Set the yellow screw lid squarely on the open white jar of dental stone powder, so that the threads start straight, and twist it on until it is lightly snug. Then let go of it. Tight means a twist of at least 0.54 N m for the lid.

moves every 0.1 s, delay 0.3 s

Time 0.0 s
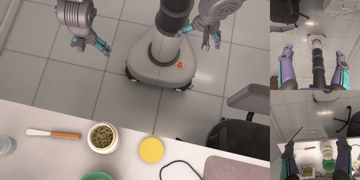C574 R470656321500600500597500477083t500450596i508549597m492549597e478574360 L538640320500600500403500523083t500550596i508451597m492451597e587576334

hold
R503500498499501499500
R512501488494505496500
R529501471487513490500
R547499453481522482500
R562491440476531473500
R571480434475541463500
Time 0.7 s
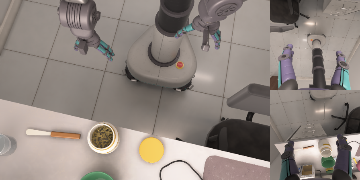C574 R474656317504600493596494472083t500450596i508549597m492549597e478574360 L538640320500600500403500523083t500550596i508451597m492451597e587577334

R570466433479549453500
R560456437484555444500
R542452445491558438500
R521456455498557436500
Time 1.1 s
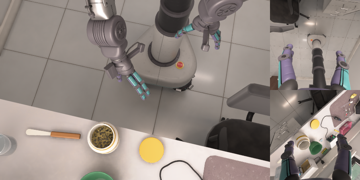C574 R505648286534576445544435438083t500450596i508549597m492549597e481583354 L538640320500600500403500523083t500550596i508451597m492451597e587577334

R503467467503553438500e502522493
R492479478506546445500
R489490486507536455500
R490497493506526468500
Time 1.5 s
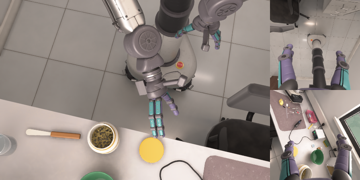C574 R516631267529544415439439449083t500450596i508549597m492549597e482590351 L538640320500600500403500523083t500550596i508451597m492451597e587577334

R494500497504515482500
R498500500
hold
hold
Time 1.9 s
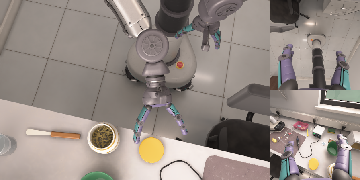C574 R512627262509540409401493487083t500450596i508549597m492549597e483596349 L538640320500600500403500523083t500550596i508451597m492451597e587577335

hold
R500499500500500500500t500498499i500502499m500502499
Rt500491496i500509496m500509496
Rt500483489i500517489m500517489
Rt500480485i500520485m500520485
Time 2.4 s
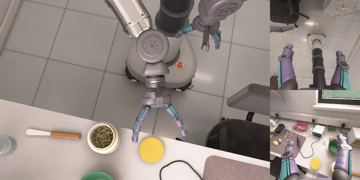C574 R512627262508541409401495489083t500450596i508549597m492549597e483596349 L538640320500600500403500523083t500550596i508451597m492451597e587577335

Rt500485486i500516486m500516486
Rt500491491
hold
hold
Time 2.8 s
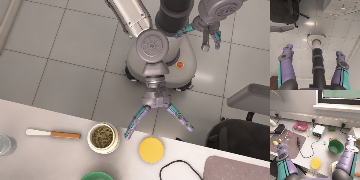C574 R511627262508541409401495489083t500433585i508566586m492566586e483596349 L538640320500600500403500523083t500550596i508451597m492451597e587577335

hold
Lt500502499i500498499m500498499
Lt500509496i500491496m500491496
Lt500517489i500483489m500483489
Lt500520485i500480485m500480485
Lt500515486i500484486m500484486
hold
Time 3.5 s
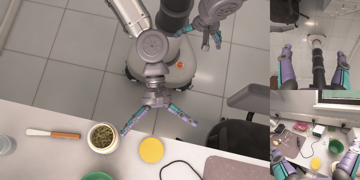C574 R511627262508541409401495489083t500427578i508572581m492571582e483596349 L538640320500600500403500523083t500555594i508446595m492446595e587577335

hold
hold
hold
R500501500 L500501501
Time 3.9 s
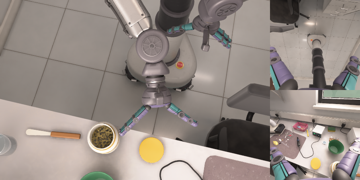C574 R511627262508541409401495489083t500427578i508573580m492573580e483596349 L538640320500600500403500523083t500569582i508427580m492427580e587577335

R500504500e499507500 L500504501e500503500
R500508500e498511500 L500508500e500508500
R500512501e499513500 L500512500e500513500
R500516501e500516500 L500515500e501517500
R500520500e500520500 L500519501e500520500
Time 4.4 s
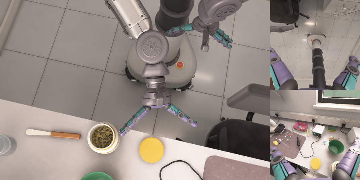C574 R512629262508541409401495489083t500427578i508573580m492573580e483598349 L538641320500600500403500523083t500569582i508427579m492427579e587577334

R500523500e500523500 L500523500e500521500
R500526500e500524499 L500526500e499523499
R500523500e500522500 L500523501e500522499
R500520501e500520500 L500520501e500520500
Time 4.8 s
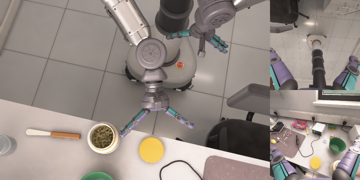C574 R512637262508541409401495489083t500427578i508573580m492573580e483605349 L538649320500600500403500523083t500569582i508427579m492427579e587584334

R500520501e500521500 L500521500e500521500
R500521500e500522500 L500521500e500522500
R500521500e500522500 L500521500e500521500
R500519501e500520500 L500520500e500520500
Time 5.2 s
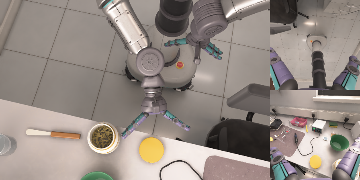C574 R511647262508541409401495489083t500427578i508573580m492573580e483615349 L538660320500600500403500523083t500569582i508427579m492427579e587594334

R500520501e500520500 L500520501e500520500
R500520500e500520500 L500519501e500520500
R500519500e500520500 L500519500e500520500
R500520500e500520500 L500520500e500521500
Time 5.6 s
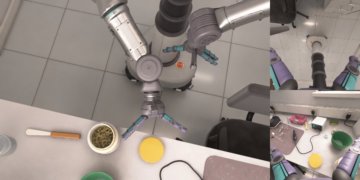C574 R511656262508541409401495489083t500427578i508573580m492573580e483624349 L538669320500600500403500523083t500569582i508427579m492427579e587603334

R500520500e500520500 L500520500e500521500
R500520500e500521500 L500521500e500520500
R500519501e500520500 L500520500e500520500
R500520501e500521500 L500520501e500521500
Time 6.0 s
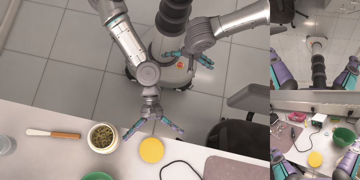C574 R511666262508541409401495489083t500427578i508573580m492573580e483635349 L538679320500600500403500523083t500569582i508427579m492427579e587615334

R500521500e500522500 L500521501e500521500
R500520500e500521500 L500520500e500520500
R500519500e500519500 L500519500e500520500
R500519500e500519500 L500519500e500520500
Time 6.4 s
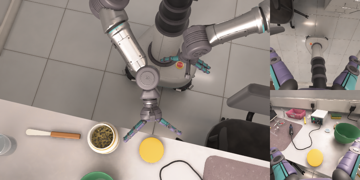C574 R511675262508541409401495489083t500427578i508573580m492573580e483645349 L538688320500600500403500523083t500569582i508427579m492427579e587624334

R500519500e500520500 L500519500e500520500
R500520501e500520500 L500520500e500520500
R500520501e500520500 L500520501e500520500
R500519500e500520500 L500519501e500520500
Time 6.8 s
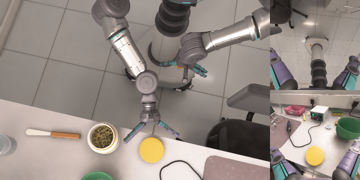C574 R511683262508541409401495489083t500427578i508573580m492573580e483651349 L538696320500600500403500523083t500569582i508427579m492427579e587630334

R500520500e500520500 L500519500e500520500
R500519500e500520500 L500519500e500520500
R501517500e500519500 L500518500e500519501
R500515500e500517501 L500515500e501518502
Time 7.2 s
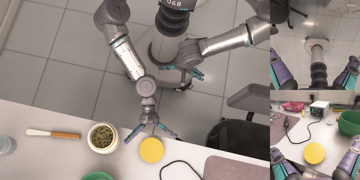C574 R511692262508541409401495489083t500427578i508573580m492573580e483660349 L538704320500600500403500523083t500569582i508427579m492427579e587639334

R500511501e500513501 L500511500e501514501
R500507501 L500507501e501509500
Le500503500
L501501500
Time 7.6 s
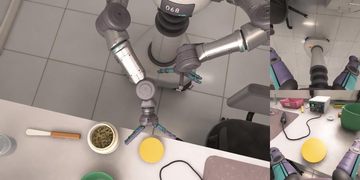C574 R511699262508541409401495489083t500427578i508573580m492573580e483668349 L538712320500600500403500523083t500569582i508427579m492427579e587647334

hold
hold
hold
R501509497t500503503i500497503m500497503
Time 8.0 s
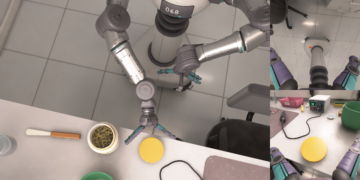C574 R511700262508541409401495489083t500427578i508573580m492573580e483670349 L538713320500600500403500523083t500569582i508427579m492427579e587650335

R503518493t500507506i500493506m500493506
R504523493t500510509i500490508m500490508
R503524494t500508506i500489508m500489508
R502521496i500489508m500489508
R501515497i500496503m500496503
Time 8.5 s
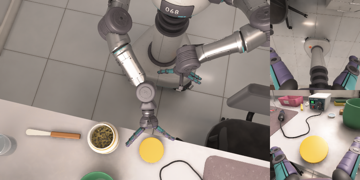C574 R512705260508541409401495489083t500433585i508568584m492568584e486675348 L538713320500600500403500523083t500569582i508427579m492427579e587650335

R500507499t500503501i500495503m500495503
R501502500t500504503i500496502m500496502
Rt500504503
Rt500504503i500498501m500498501
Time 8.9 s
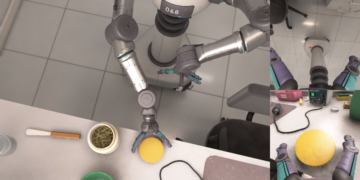C574 R513713258508541409401495489083t500439589i508559591m492559591e489680347 L538713320500600500403500523083t500569582i508427579m492427579e587650335

Rt500508504i500493503m500493503
Rt500502501i500498501m500498501
Rt500503502i500496503m500496503
Rt500505502i500495502m500495502
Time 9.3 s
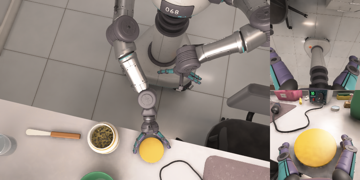C574 R513713258508541409401495489083t500443591i508555593m492555593e490681347 L538713320500600500403500523083t500569582i508427579m492427579e587650335

Rt500509503i500491502m500491502
Rt500511502i500489501m500489501
Ri500494500m500494500
Rt500503500i500496500m500498500
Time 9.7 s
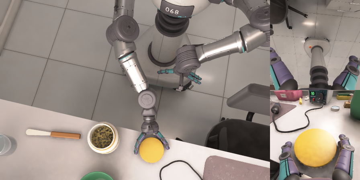C574 R513713258508541409401495489083t500447594i508551596m492551596e490681347 L538713320500600500403500523083t500569582i508427579m492427579e587650335

Rt500518503i500486502m500482503
Rt500537499i500471500m500466500
Rt500549492i500463496m500456496
Rt500544491i500473495m500454495
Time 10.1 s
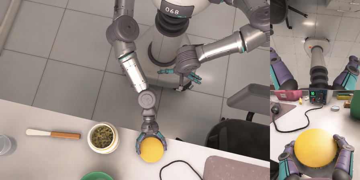C574 R513713258508541409401495489076t500456596i508541597m492545596e490681347 L538713320500600500403500523083t500569582i508427579m492427579e587650335

Rt500539489i500492497m500456495
Rt500531492i500507500m500462498
Rt500520497i500516501m500468501
R499499501t500508499i500521501m500473503
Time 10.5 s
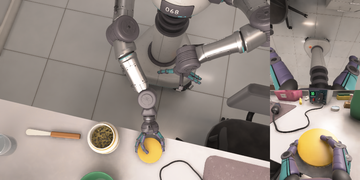C574 R513713258508541409401495489056t500463598i508514597m492548595e490681347 L538713320500600500403500523083t500569582i508427579m492427579e587650335

R498490501t500504500i500523501m500475504
R498478501t500502500i500518500m500478504
R497466502499502500500t500503500i500505499m500480503
R495458503498504500500t500504501i500497500m500483503
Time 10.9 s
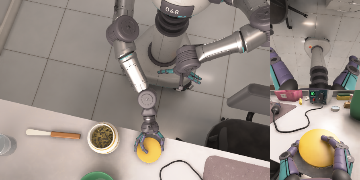C574 R513713258508541409401495489059t500465597i508520597m492551594e489681347 L538713320500600500403500523083t500569582i508427579m492427579e587650334

R492453504497505501500t500504501i500497500m500485502
R488453504496506501500m500487502
R478461506496507500500t500505501m500489502
R467472509496508500500i500501500
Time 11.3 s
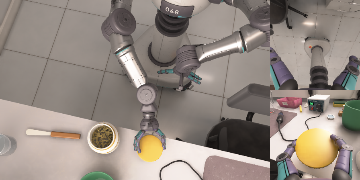C574 R511700259505539408400495492071t500458595i508535597m492545595e487671348 L538713320500600500403500523083t500569582i508427579m492427579e587650334

R458484512495508501500
R454494513496508501500
R455501512496507500500
R459505511497505500500e470507512
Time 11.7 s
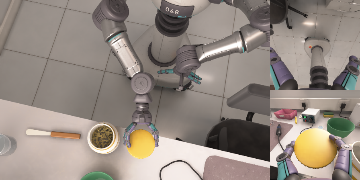C574 R502683262495534406400494503071t500457595i508533597m492544595e480661352 L538713320500600500403500523083t500569582i508427579m492427579e587650334

R469508509498504500500t500505501m500490502
R479508506
R490505503
hold
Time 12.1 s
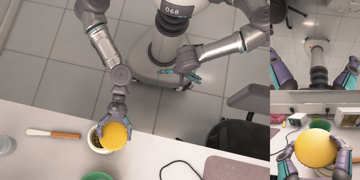C574 R482682267486528405401494513071t500457595i508534597m492544595e467661358 L538713320500600500403500523083t500569582i508427579m492427579e587650334

hold
hold
R499500500i500501500
R497501499501501501500
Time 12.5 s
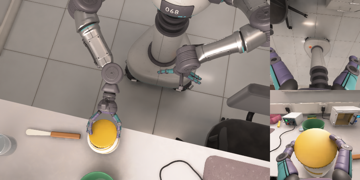C574 R477685269484527405401494515071t500456595i508534597m492544596e463662360 L538713320500600500403500523083t500569582i508427579m492427579e587650334

R495502499503501500500
R497502499502500500500
R499503499
R500503497
R500501496
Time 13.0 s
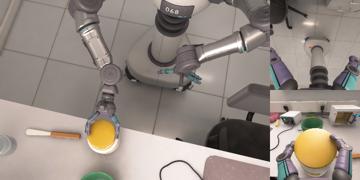C574 R475685268483530406401493516072t500456595i508535597m492544596e463662360 L538713320500600500403500523083t500569582i508427579m492427579e587650334

R500501497504500499500
R500502498507500499500
R500501499508500499500
R500501499509500499500
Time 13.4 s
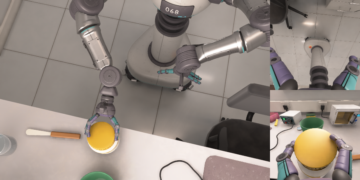C574 R475687267483530406401493516072t500456595i508535597m492544596e464663359 L538713320500600500403500523083t500569582i508427579m492427579e587650334

R500502500506500499500
R500503501
R499503501
R500503501
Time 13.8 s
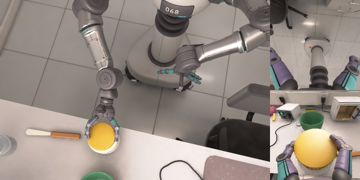C574 R475687267484542411401493515072t500456595i508535597m492544596e467660358 L538713320500600500403500523083t500569582i508427579m492427579e587650334

R500502500
hold
hold
Rt500504501m500492501 L495492498500487500500t500501500i500501501m500501501
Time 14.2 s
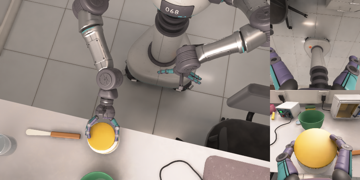C574 R475689267484542411401493515072t500456595i508535597m492544596e467661358 L538713320500600500403500523083t500569582i508427579m492427579e587650334

Rt500502501m500497501 L490483497500473500500t500494506i500505505m500505505
Rt500499500m500501500 L488477496500460500500t500490508i500508507m500508507
Ri500501500 L487475495500451500500i500510508m500510508
Rt500499500i500502500m500501500 L487475495500447500500i500511508m500511508
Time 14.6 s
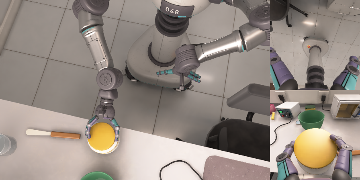C574 R475689267484542411401493515072t500456595i508535597m492544595e467661358 L536711319500600500400500509083t500570581i508428581m492428581e587649335

R500501501t500499500m500501500 L488476496500445500500t500497502i500506504m500506504
R500504506496500500500t500497500i500504500m500503500 L489478496500445500500t500502499
R501508511490500501500t500495500i500511500m500505500 L489479496500445500500t500499501i500503502m500503502
R502517513484499501500t500493499i500517498m500507499 L489478496500445500500t500497502e488496506
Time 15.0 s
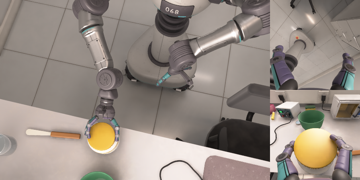C574 R475689267484542411401493515075t500454595i508535597m492546595e467661358 L531700317500600500420500440083t500560589i508439589m492439589e581643339

R503525511480498499500t500492497i500518494m500508497 L489478495500445500500t500486507i500511505m500511505e491501501
R503535508480498497500t500491495i500515491m500506496 L488478494500445500500t500498501i500501501m500501501e490505499
R504542505481498495500t500490494i500509493m500503498 L487478494501445500500e487506500
R502534498485499495500t500489492i500508492m500506495 L488477494501446501500e484505501
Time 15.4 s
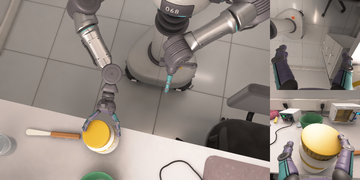C574 R475691271483524404402491515083t500448595i508555594m492559591e461664360 L526690316500600500491500400083t500559591i508442592m492442592e574639343

R500523495491500497500i500503497m500505496 L488475496500449500500i500499499e482506502
R499513491i500497502m500501499 L489479496500460500500
R499505489 L491485497500472500500
R499500493 L496491499500485500500
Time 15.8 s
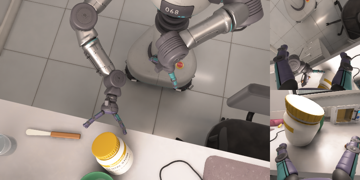C574 R476706272485502401401499515083t500437587i508570583m492566586e458682360 L521680314500600500566500425083t500557591i508443592m492443592e568642343

hold
hold
Ri500502497
hold
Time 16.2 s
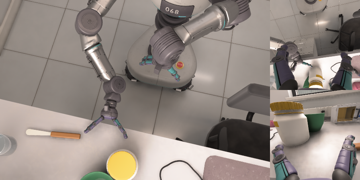C574 R475708268485500401401500515083t500434585i508563589m492566586e461686358 L518675313500600500588500453083t500558591i508443592m492443592e561644345

L500502500e500504499
R501499500e499502500 L500506501e500508499
Re498504501 L500510501e500511499
Re497505501 L500513500e500514500
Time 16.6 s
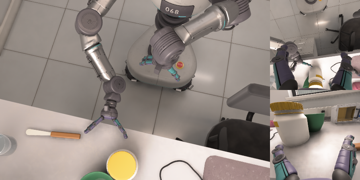C574 R475708268485500401401500515083t500434585i508563589m492566586e461686358 L518675312500600500588500453083t500558591i508443592m492443592e561644345

Re497506502 L500516500e500517500
Re497507502 L500518500e500518500
Re497507502 L500518500e500519500
R500499500e498507502 L500517501e500518500
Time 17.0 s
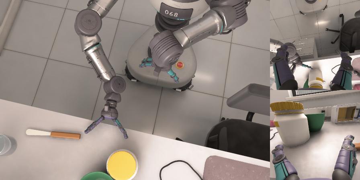C574 R476708268485500401401500515083t500434585i508563589m492566586e461688358 L518680313500600500588501453083t500558591i508443592m492443592e561648345

Re499506502 L500516501e500517501
R500500500e499505501 L500513500e500514500
Re499505501 L500510500e500510500
L500506500e501506500
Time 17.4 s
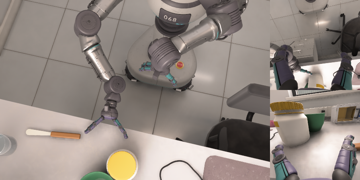C574 R476708268485500401401500515083t500434585i508563589m492566586e459691359 L517688313500600500588500453083t500558591i508443592m492443592e561656344

Le500502500
hold
hold
hold
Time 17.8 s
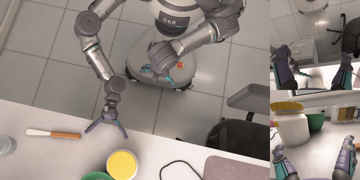C574 R476708268485500401401500515083t500434585i508563589m492566586e459693359 L517692313500600500588501453083t500558591i508443592m492443592e561661345

R509499497500498500500
R519497493501496499500
R527495487502494499500
R530494481502492500500
R525496474501494500500
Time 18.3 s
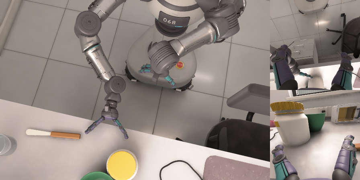C574 R477708268486500401401500514083t500434585i508563589m492566586e460693359 L517692313500600500588500453083t500558591i508443592m492443592e561661345

R517497471501497499500
R509498475
R502498480500499500500
R499499484
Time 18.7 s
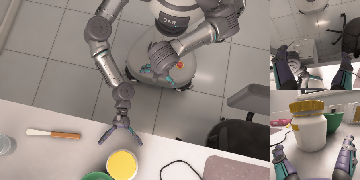C574 R488706259496503400400500504083t500434585i508563589m492566586e470693352 L517692313500600500588500453083t500558591i508443592m492443592e561661344

R499500489
hold
hold
R498499500
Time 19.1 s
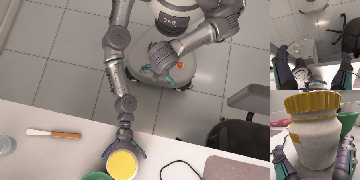C574 R491706250498503400400501502083t500434585i508563589m492566586e485698348 L517692313500600500588500453083t500558591i508443592m492443592e561661344

hold
hold
hold
hold
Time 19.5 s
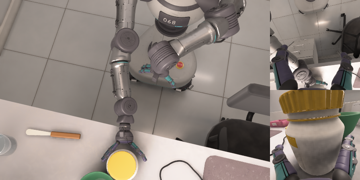C574 R490706249497503400400501503083t500434585i508563589m492566586e491700347 L517692313500600500588501453083t500558591i508443592m492443592e561661344

R500499500
hold
R500499500
hold
hold
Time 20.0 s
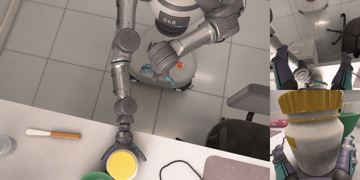C574 R490706249497503400400501503083t500434585i508563589m492566586e492700347 L517692313500600500588501453083t500558591i508443592m492443592e561661344

Rt500502502i500509492m500499501
Rt500506505i500505495m500496503
Ri500504496
hold
Rt500504503i500497502m500497502
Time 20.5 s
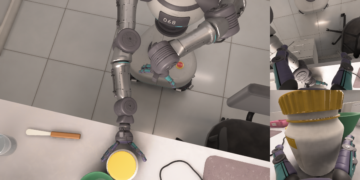C574 R490706249497503400400501503083t500434585i508564588m492566586e492700347 L517692313500600500588501453083t500558591i508443592m492443592e561661344

Rt500505504i500496503
Rt500505503i500496503m500496502
Rt500507504i500496503m500494504
Rt500508504i500496502
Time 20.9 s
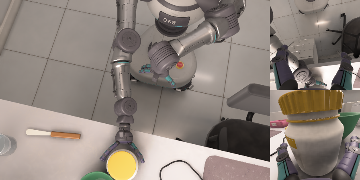C574 R490706249497503400400501503083t500440590i508567585m492562589e492700347 L517692313500600500588501453083t500558591i508443592m492443592e561661344

Rt500505503i500497502m500495503
Rt500503502i500497502m500495503
Rt500498498i500495503m500495503
Rt500497498i500495503m500495502
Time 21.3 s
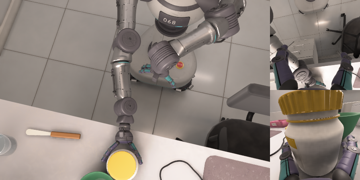C574 R490706249497503400400501503083t500447594i508562589m492557592e492700347 L517692313500600500588501453083t500558591i508443592m492443592e561661344

Ri500495503m500495502
Ri500496503m500499500
Rt500499499i500496502m500502499
Ri500496503
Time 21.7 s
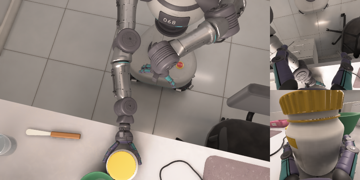C574 R490706249497503400400501503083t500448594i508558592m492552595e492700347 L517692313500600500588501453083t500558591i508443592m492443592e561661344

Ri500495503
hold
Ri500496501
Rt500506503i500495501m500497501
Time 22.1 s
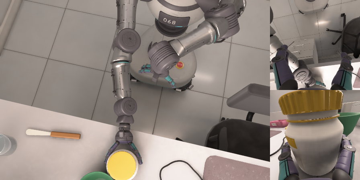C574 R490706249497503400400501503083t500446593i508553594m492552595e492700347 L517692313500600500588501453083t500558591i508443592m492443592e561661344

Rt500508504i500494502m500495502
Rt500509505i500494503m500494503
Rt500511504i500491503m500492503
Rt500511504i500488503m500492503
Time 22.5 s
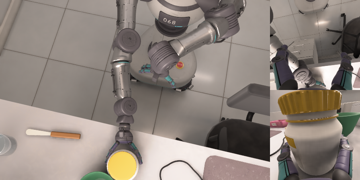C574 R490706249497503400400501503083t500447593i508549596m492552595e492700347 L517692313500600500588501453083t500558591i508443592m492443592e561661344

Rt500512504i500487503m500491503
Rt500514504i500486503m500490504
Rt500516504i500485503m500489503
Rt500517504i500485503m500489503
Rt500518504i500484503m500488503
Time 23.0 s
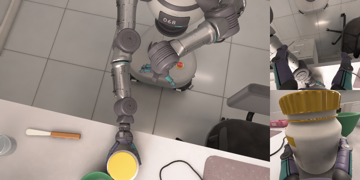C574 R490706249497503400400501503083t500450596i508548597m492548597e492700347 L517692313500600500588501453083t500558591i508443592m492443592e561661344

R501499502t500519505i500483504m500487504
R500500505t500521505i500481503m500486504
R499500509t500522505i500480503m500485504
R501500512t500523505i500479503m500484504
R501500513
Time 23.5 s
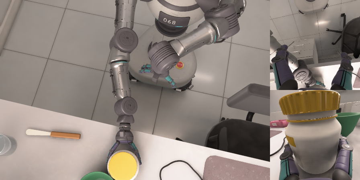C574 R491706249497503400400501503083t500450596i508547597m492548597e490699347 L517692312500600500588501453083t500558591i508443592m492443592e561661344

R500500513
R500500511
R500500509
hold
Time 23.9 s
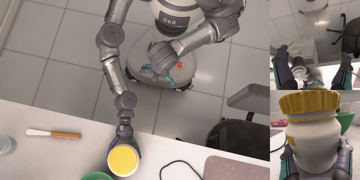C574 R491706254497503400400501503083t500450596i508547597m492547597e478695349 L517692313500600500588501453083t500558591i508443592m492443592e561661344

R500500502
hold
hold
Rt500517504i500484503m500488503
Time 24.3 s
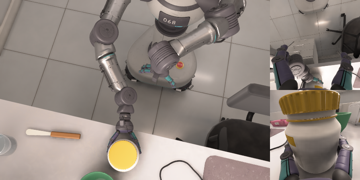C574 R491706257497503400400501503083t500450596i508547597m492547597e473693351 L517692313500600500588501453083t500558591i508443592m492443592e561661344

Rt500506502i500495501m500496501
Rt500499500i500501500m500501500
hold
Ri500501501m500501500
Rt500500499
Rt500498498i500502499m500502498
Rt500493496i500506496m500507496
Rt500491494i500510494m500510494
Rt500490493i500512492m500513492
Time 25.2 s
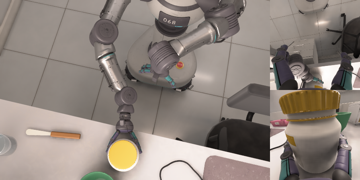C574 R491706257497503400400501503083t500448595i508550597m492550597e473693351 L517692313500600500588501453083t500558591i508443592m492443592e561661344

Rt500492494i500510493m500510493
hold
R501499500
R502500498
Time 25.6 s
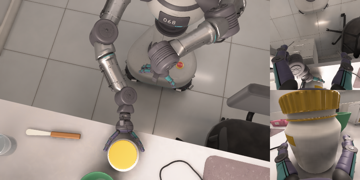C574 R491706257497503400400501503083t500439589i508559591m492560591e473693351 L517692313500600500588501453083t500558591i508443592m492443592e561661344

R503500496500501501500
R503500496
R503499496
hold
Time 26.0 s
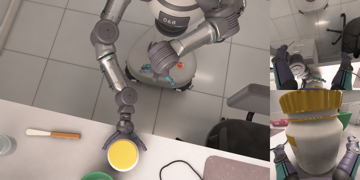C574 R491706256497503400400501503083t500435586i508564587m492564587e474693351 L517692313500600500588501453083t500558591i508443592m492443592e561661344

hold
hold
Rt500503502i500497502m500497502
Rt500504503i500495503m500495503
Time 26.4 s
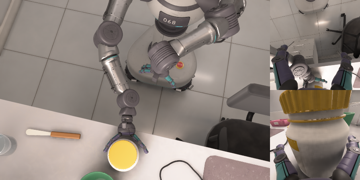C574 R492706255496503400400500504083t500435586i508564587m492565587e477694350 L517692313500600500588501453083t500558591i508443592m492443592e561661344

Rt500504503i500495503
Rt500504503i500495503m500495503
Rt500504503i500496503m500495503
Rt500505504
Rt500505503i500497502m500497502
Rt500506504i500501500m500497503
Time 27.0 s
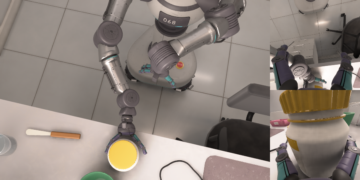C574 R492706255496503400400500504083t500439589i508558591m492559590e477694350 L517692313500600500588501453083t500558591i508443592m492443592e561661344

Rt500507503i500502499
Rt500505503m500496503
Rt500504502m500501499
Rm500501499
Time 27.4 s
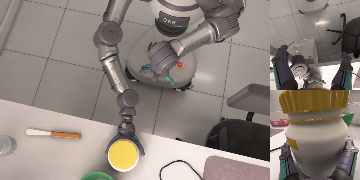C574 R492706255496503400400500504083t500445594i508557592m492556593e477694350 L517692313500600500588501453083t500558591i508443592m492443592e561661344

Rt500505502i500495503m500492504
Rt500505502i500494503m500491504
hold
Rt500506502i500496502
hold
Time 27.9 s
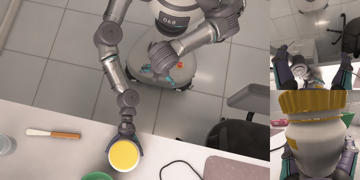C574 R492706255496503400400500504083t500450596i508557592m492554594e477694350 L517692313500600500588501453083t500558591i508443592m492443592e561661344

Rt500508503i500497502m500494503
Rt500509503i500496502m500492504
Rt500511503i500494502m500490504
Rt500513503i500493503m500488504
Rt500515504i500492504m500487505
Rt500517504i500491504m500487505
hold
Rt500519504i500489504m500485505
Rt500521504i500488504m500484505
hold
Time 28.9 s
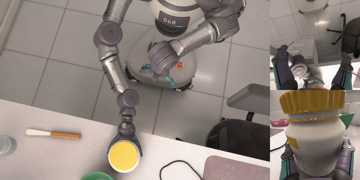C574 R492706255496503400400500504083t500452597i508552595m492551596e477694350 L517692313500600500588501453083t500558591i508443592m492443592e561661344

Rt500524504i500486504m500483505
Rt500525504m500482505
Rt500527504i500485504m500481505
Rt500528504i500484505
Rt500530504i500483505m500480506
Rt500531503i500482505m500479505
Rt500532503i500481505m500477506
R500497503500499500500t500533502i500479505
R499491509t500535502i500478505m500475506
R499488519500498500500
R499490532500495500500t500537501i500476505m500473505
R499494542500492500500t500538501i500474506m500472506
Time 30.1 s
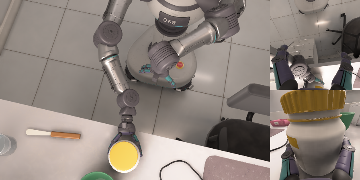C574 R492706256497503400400500503083t500453597i508551595m492552595e476693350 L517692312500600500588501453083t500558591i508443592m492443592e561661344

R499498547500490500500t500539500i500473505m500471505
R499499547500489500500t500541500m500470506e462501531
R500498547500488500500t500542499i500471505m500469505e466502533
R502503545500488500500
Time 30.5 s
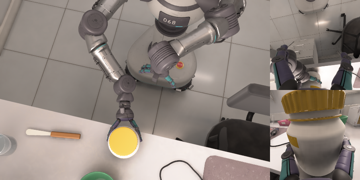C574 R492702268504504400400500496083t500453597i508551595m492551595e463687358 L517692312500600500588501453083t500558591i508443592m492443592e561661344

R506512543500489500500t500544498i500469505m500467505
R511522536500492500500t500545497i500468505m500466505
R517530526500495500500t500546497i500467505m500465505
R524530522t500547496i500466505m500464505
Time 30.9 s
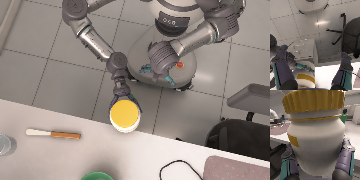C574 R492702289521504402402500479083t500453597i508551595m492551595e448687371 L517692313500600500588501453083t500558591i508443592m492443592e561661345

R531523524500499500500t500549495i500464504m500463504
R534513526
R535505526t500551494i500462504m500461504
R530502522
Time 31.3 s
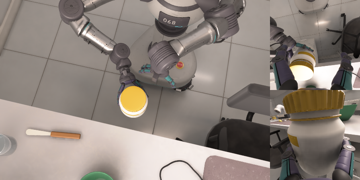C574 R501715303529504404404500471083t500454597i508551595m492551595e446696372 L517692312500600500588501453083t500558591i508443592m492443592e561661345

R522500516t500552493i500461504m500460504
R513499510
R506499504
hold
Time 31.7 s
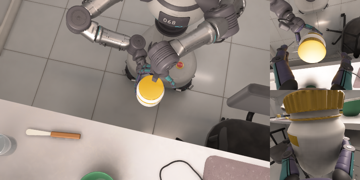C574 R514718312529504404404500471083t500454597i508551595m492551595e451697366 L517692313500600500588501453083t500558591i508443592m492443592e561661345

hold
hold
L501505500t500497502i500502502m500503502
L502511499501500501500t500496503m500506503
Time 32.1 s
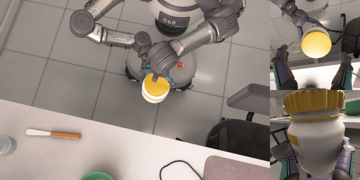C574 R518718315529504404404500471083t500454597i508551595m492551595e453698364 L517692313500600500588501453083t500558591i508443592m492443592e561661345

L502515497502500502500t500482507i500514505m500517506
L502517497t500499501i500502501m500501501
L502515498m500497499
Ri500460503 L501511500501500500500
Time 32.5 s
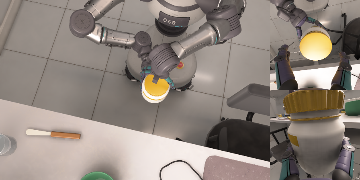C574 R518718315529504404404500471083t500454597i508551595m492551595e453698364 L518696312498600502588502453083t500552594i508446594m492449595e563662343

L500505500
Lm500499499
hold
hold
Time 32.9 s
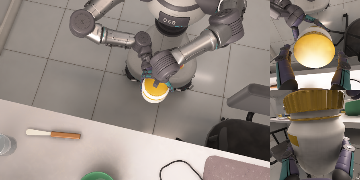C574 R517718315529504404404500471083t500454597i508551595m492551595e453698364 L518701311498600503588503453083t500554594i508447594m492447595e565663342

Lt500494503i500503502m500506503
Lt500492503i500505503m500505503
Lm500505502
Lt500497501i500506502m500505501
Li500506500m500505500
Li500505500m500505500
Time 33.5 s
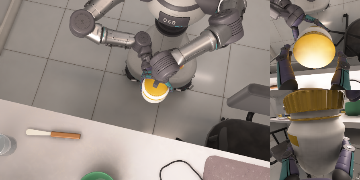C574 R517718315529504404404500471083t500454597i508551595m492551595e453698364 L518701311498600503588503453083t500551595i508448595m492449596e565663341

Lt500497500i500504500m500505500
Lt500496500i500504500m500499500
Li500504499
Lt500501500i500499500m500502501
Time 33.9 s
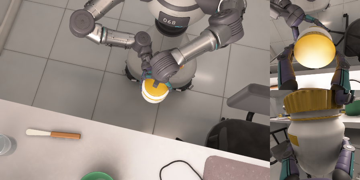C574 R518718315529504404404500471083t500454597i508551595m492551595e453698364 L518701311498600503588503453081t500548596i508455597m492455597e565663341

Ri500459503m500461504 Lt500482502i500515502m500517502
Lt500462498i500530501m500533500
Lt500449490i500541496m500542496
Lm500542495
Lt500451488i500541494m500543494
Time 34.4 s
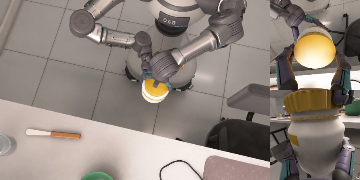C574 R518718315529504404404500471083t500454597i508551595m492551595e453698364 L518701311498600503588503453077t500545597i508457597m492456597e565663341

hold
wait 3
L500500500499512501500
L500500500499527501500
L500500500499540501500
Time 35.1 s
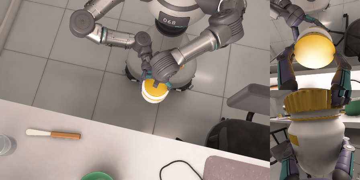C574 R517718315529504404404500471083t500454598i508551595m492551595e453698364 L518701311498600503588503453073t500542597i508458597m492457597e565663342

L500500499499549501500
L499500499499554501500
L499500499499556502500
L499500500499556502500
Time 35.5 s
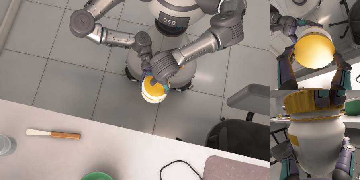C574 R517718315529504404404501471083t500454598i508551595m492551595e453698364 L518701311498600503558504419073t500542597i508459597m492457597e566664340

L499500500498556502500
Ri500458503m500462505 L499500500498557502500
L499500500499557502500
L499500500499557501500
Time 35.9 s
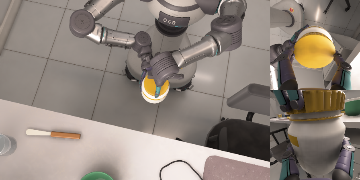C574 R517718315529504404404501471083t500454598i508551595m492551595e453698364 L518701311498600503469502405073t500542597i508458597m492457597e566667338

L499500501498557501500
L499500501498557502500
L499500501499557502500
L500501501499557502500
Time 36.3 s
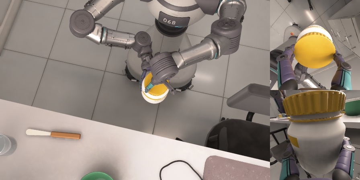C574 R517718315529504404404500471083t500454598i508551595m492551595e453698364 L518701311498600503413500452073t500542597i508458597m492457597e566669337

L500501502499557502500
L500500501499557502500
L501500501499557502500
L501500501499554502500
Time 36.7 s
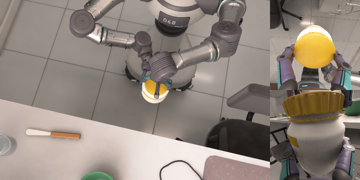C574 R518718315529504404404499471083t500454597i508551595m492551596e453698364 L518701311498600503406498534073t500542597i508458597m492457597e566671336

R499499499500500499500 L501500501499549502500
Rm500464504 L501500501500541502500i500540494m500544493
L502500501500533501500
L502500501499526500500
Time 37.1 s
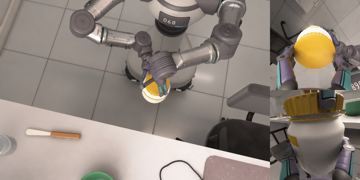C574 R518718315529504404404499471083t500454597i508551595m492551596e453698364 L517701311498600502461497592073t500542597i508458597m492457597e566672335

L501500501499521500500
L501500501500513500500
R500499500500499500500 L500500500500495500500
hold
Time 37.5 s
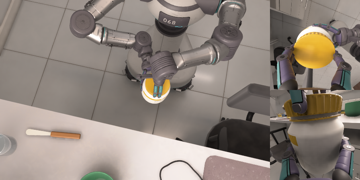C574 R518717315528504404404499472083t500455598i508551595m492551596e454698364 L517702311498600502508498600073t500542597i508458597m492456597e566674334

hold
hold
hold
L501499501500506500500
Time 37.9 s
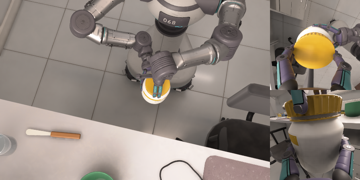C574 R518717315529504404404499471083t500455598i508550595m492551596e454698364 L517702311498600502504498600073t500541597i508458597m492456597e566673334

Ri500458502 L501500501500512500500
L501500501500513500500
L501500501500512500500m500546493
L501500501500508500500
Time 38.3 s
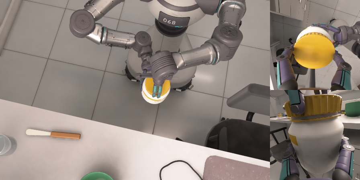C574 R518717315528504404404499472083t500455598i508550595m492551596e454698364 L518702311498600502512498599073t500542597i508458597m492456597e566674334

hold
hold
L500500500500500500500
hold
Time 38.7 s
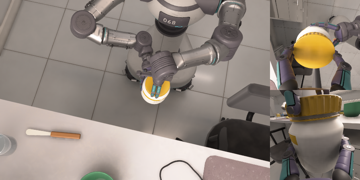C574 R518717315527503404404498473083t500456598i508550595m492551596e454698363 L518702311498600502520498598073t500541597i508458597m492456597e566674334

hold
hold
L500500500500500500500
hold
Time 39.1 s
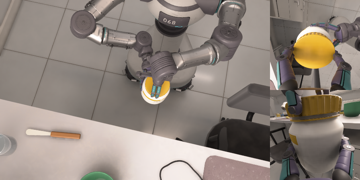C574 R518717315527504404404498473083t500456598i508550595m492551596e454698363 L517702311498600502518498598073t500542597i508458597m492456597e566674334

hold
Ri500457502
Lt500464496i500530499m500534499
L501499501500501500500t500489502i500509502m500510502
L501499502500500500500t500501500i500499500m500499500
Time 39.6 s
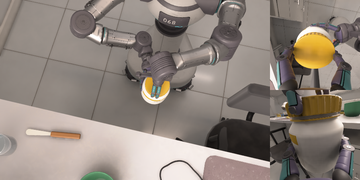C574 R518717315528504404404499472083t500456598i508550595m492551596e454698363 L517702311498600502516498599073t500542597i508458597m492456597e566674334

L501500501500499500500
L500500501500498500500
Lt500501500i500500501m500500501
L500497501t500503500i500498501m500498501
L501487500t500508499i500494500m500494499
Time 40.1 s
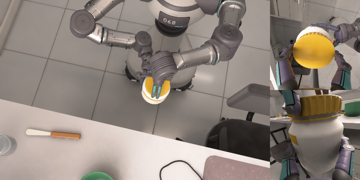C574 R518717315529504404404499471083t500456598i508550595m492551596e454698364 L518702311498600502514498599078t500544597i508455596m492453596e566674334

L504477500t500510497i500491497m500491496
L515473500t500508496i500492496e508484506
R499498499 L527474500i500496497m500496497e522480504
R495493492 L536481501i500499499m500499500e535479503
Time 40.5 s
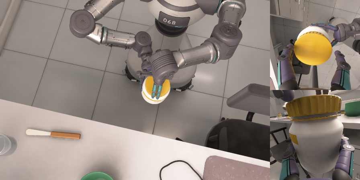C574 R518717315529504404404499471083t500456598i508550595m492551596e453698364 L518698311498600502514498599083t500549596i508450597m492449596e566673335

R490486484500501500500 L538489502t500501500m500501501e540484503
R485480476500503500500 L533494502
R481476470500505500500 L523495502
R479474467499506500500 L512497502m500501500
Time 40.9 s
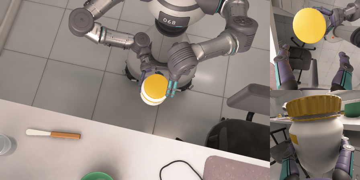C574 R516716312529504404404499471083t500456598i508550595m492551596e453696365 L530689311498600502514498599083t500555593i508446594m492444593e574665337

R478475465499508500500
R479480461499509500500
R481486458499509500500i500456501m500465504
R483492456499509500500
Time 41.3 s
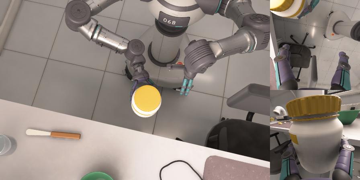C574 R507705299521503402402499479083t500456598i508550595m492551596e451689367 L539687312498600502514498599083t500555593i508446594m492445594e585662337

R486497456499510500500
R487500455499509500500
R487501455499508500500
R488503458500506500500
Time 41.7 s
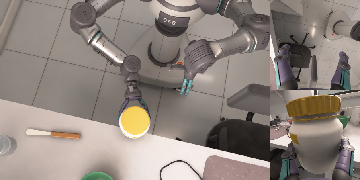C574 R499700280507502400400499492083t500456598i508550595m492551596e457686362 L539687312498600502514498599083t500555593i508446594m492446594e585662337

R490505465500503500500
R494507478
R497509489
R499509496500501500500
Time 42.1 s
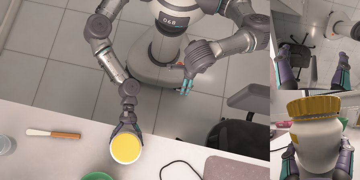C574 R492701259497501400400499503083t500456598i508550595m492551596e471691352 L539687312498600502514498599083t500555593i508446594m492446594e585662337

R500507499
hold
hold
hold
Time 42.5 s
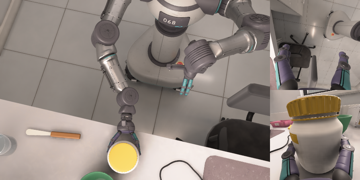C574 R492705256496501400400499504083t500456598i508550595m492551596e474694351 L539687312498600502514498599083t500555593i508446594m492446594e585662337

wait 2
R501501500
hold
R500502500
R500499500
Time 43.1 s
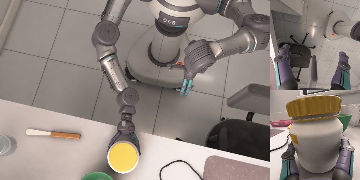C574 R492705256496501400400499504083t500456598i508550595m492551596e474694351 L539687312498600502514498599083t500555593i508446594m492446594e585662337

hold
hold
hold
hold
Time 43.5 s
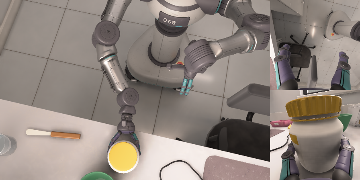C574 R492705256496501400400500504083t500456598i508550595m492551596e475695351 L539687312498600502514498599083t500555593i508446594m492446594e585662337

hold
R500500501t500530502i500475505m500481505
Rt500503501i500498501m500498501
Rt500499500i500501500m500501500
hold
Rt500500501i500501500m500500499
Rt500499500m500500499
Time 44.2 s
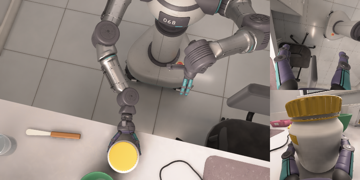C574 R492705256496501400400499504083t500454598i508551595m492552595e474695351 L539687312498600502514498599083t500555593i508446594m492446594e585662337

Rt500496498i500503498m500504497
Rt500489494i500506496m500509494
Rt500485491i500509494m500511493
Rt500489492i500507495m500508495
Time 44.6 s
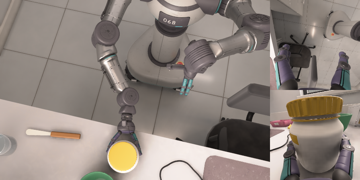C574 R492705256496501400400499504083t500452598i508553595m492553595e474695351 L539687312498600502514498599083t500555593i508446594m492446594e585662337

Rt500494495m500504498
Rm500499500
Rm500499501
hold
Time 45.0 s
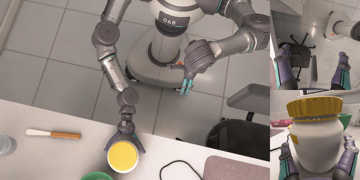C574 R492705256496501400400499504083t500439590i508561589m492563588e474694351 L539687312498600502514498599083t500555593i508446594m492446594e585662337

R501499504
R501499511
R500497520
R501494529501500500500
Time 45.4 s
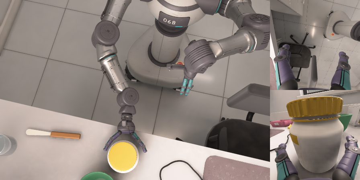C574 R492705257496501400400499504083t500438588i508562588m492563589e474694351 L539687312498600502514498599083t500555593i508446594m492446594e585662337

R501491533503500500500
R501488532504499500500
R501489527505499500500
R501491521504500500500
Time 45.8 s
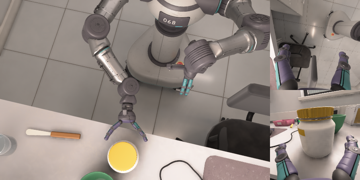C574 R492704267496503400400499504083t500438588i508562588m492562589e467691354 L539687312498600502514498599083t500555593i508446594m492446594e585662337

R501493513502500500500
hold
R500499501
hold
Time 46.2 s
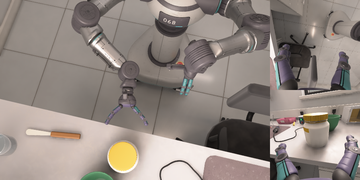C574 R493699278497509400400499503083t500438588i508562588m492562589e459683361 L539687312498600502514498599083t500555593i508446594m492446594e585662337

hold
hold
hold
hold
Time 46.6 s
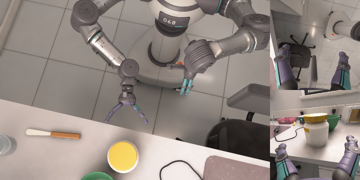C574 R493699278497509400400499503083t500438588i508562588m492562589e459683362 L539687312498600502514498599083t500555593i508446594m492446594e585662337

hold
hold
hold
hold
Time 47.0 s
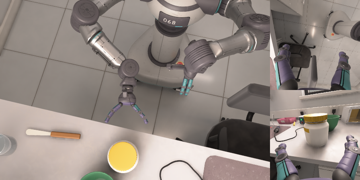C574 R493699278497509400400499503083t500438588i508562588m492562589e459683362 L539687312498600502514498599083t500555593i508446594m492446594e585662337

hold
hold
hold
hold
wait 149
done
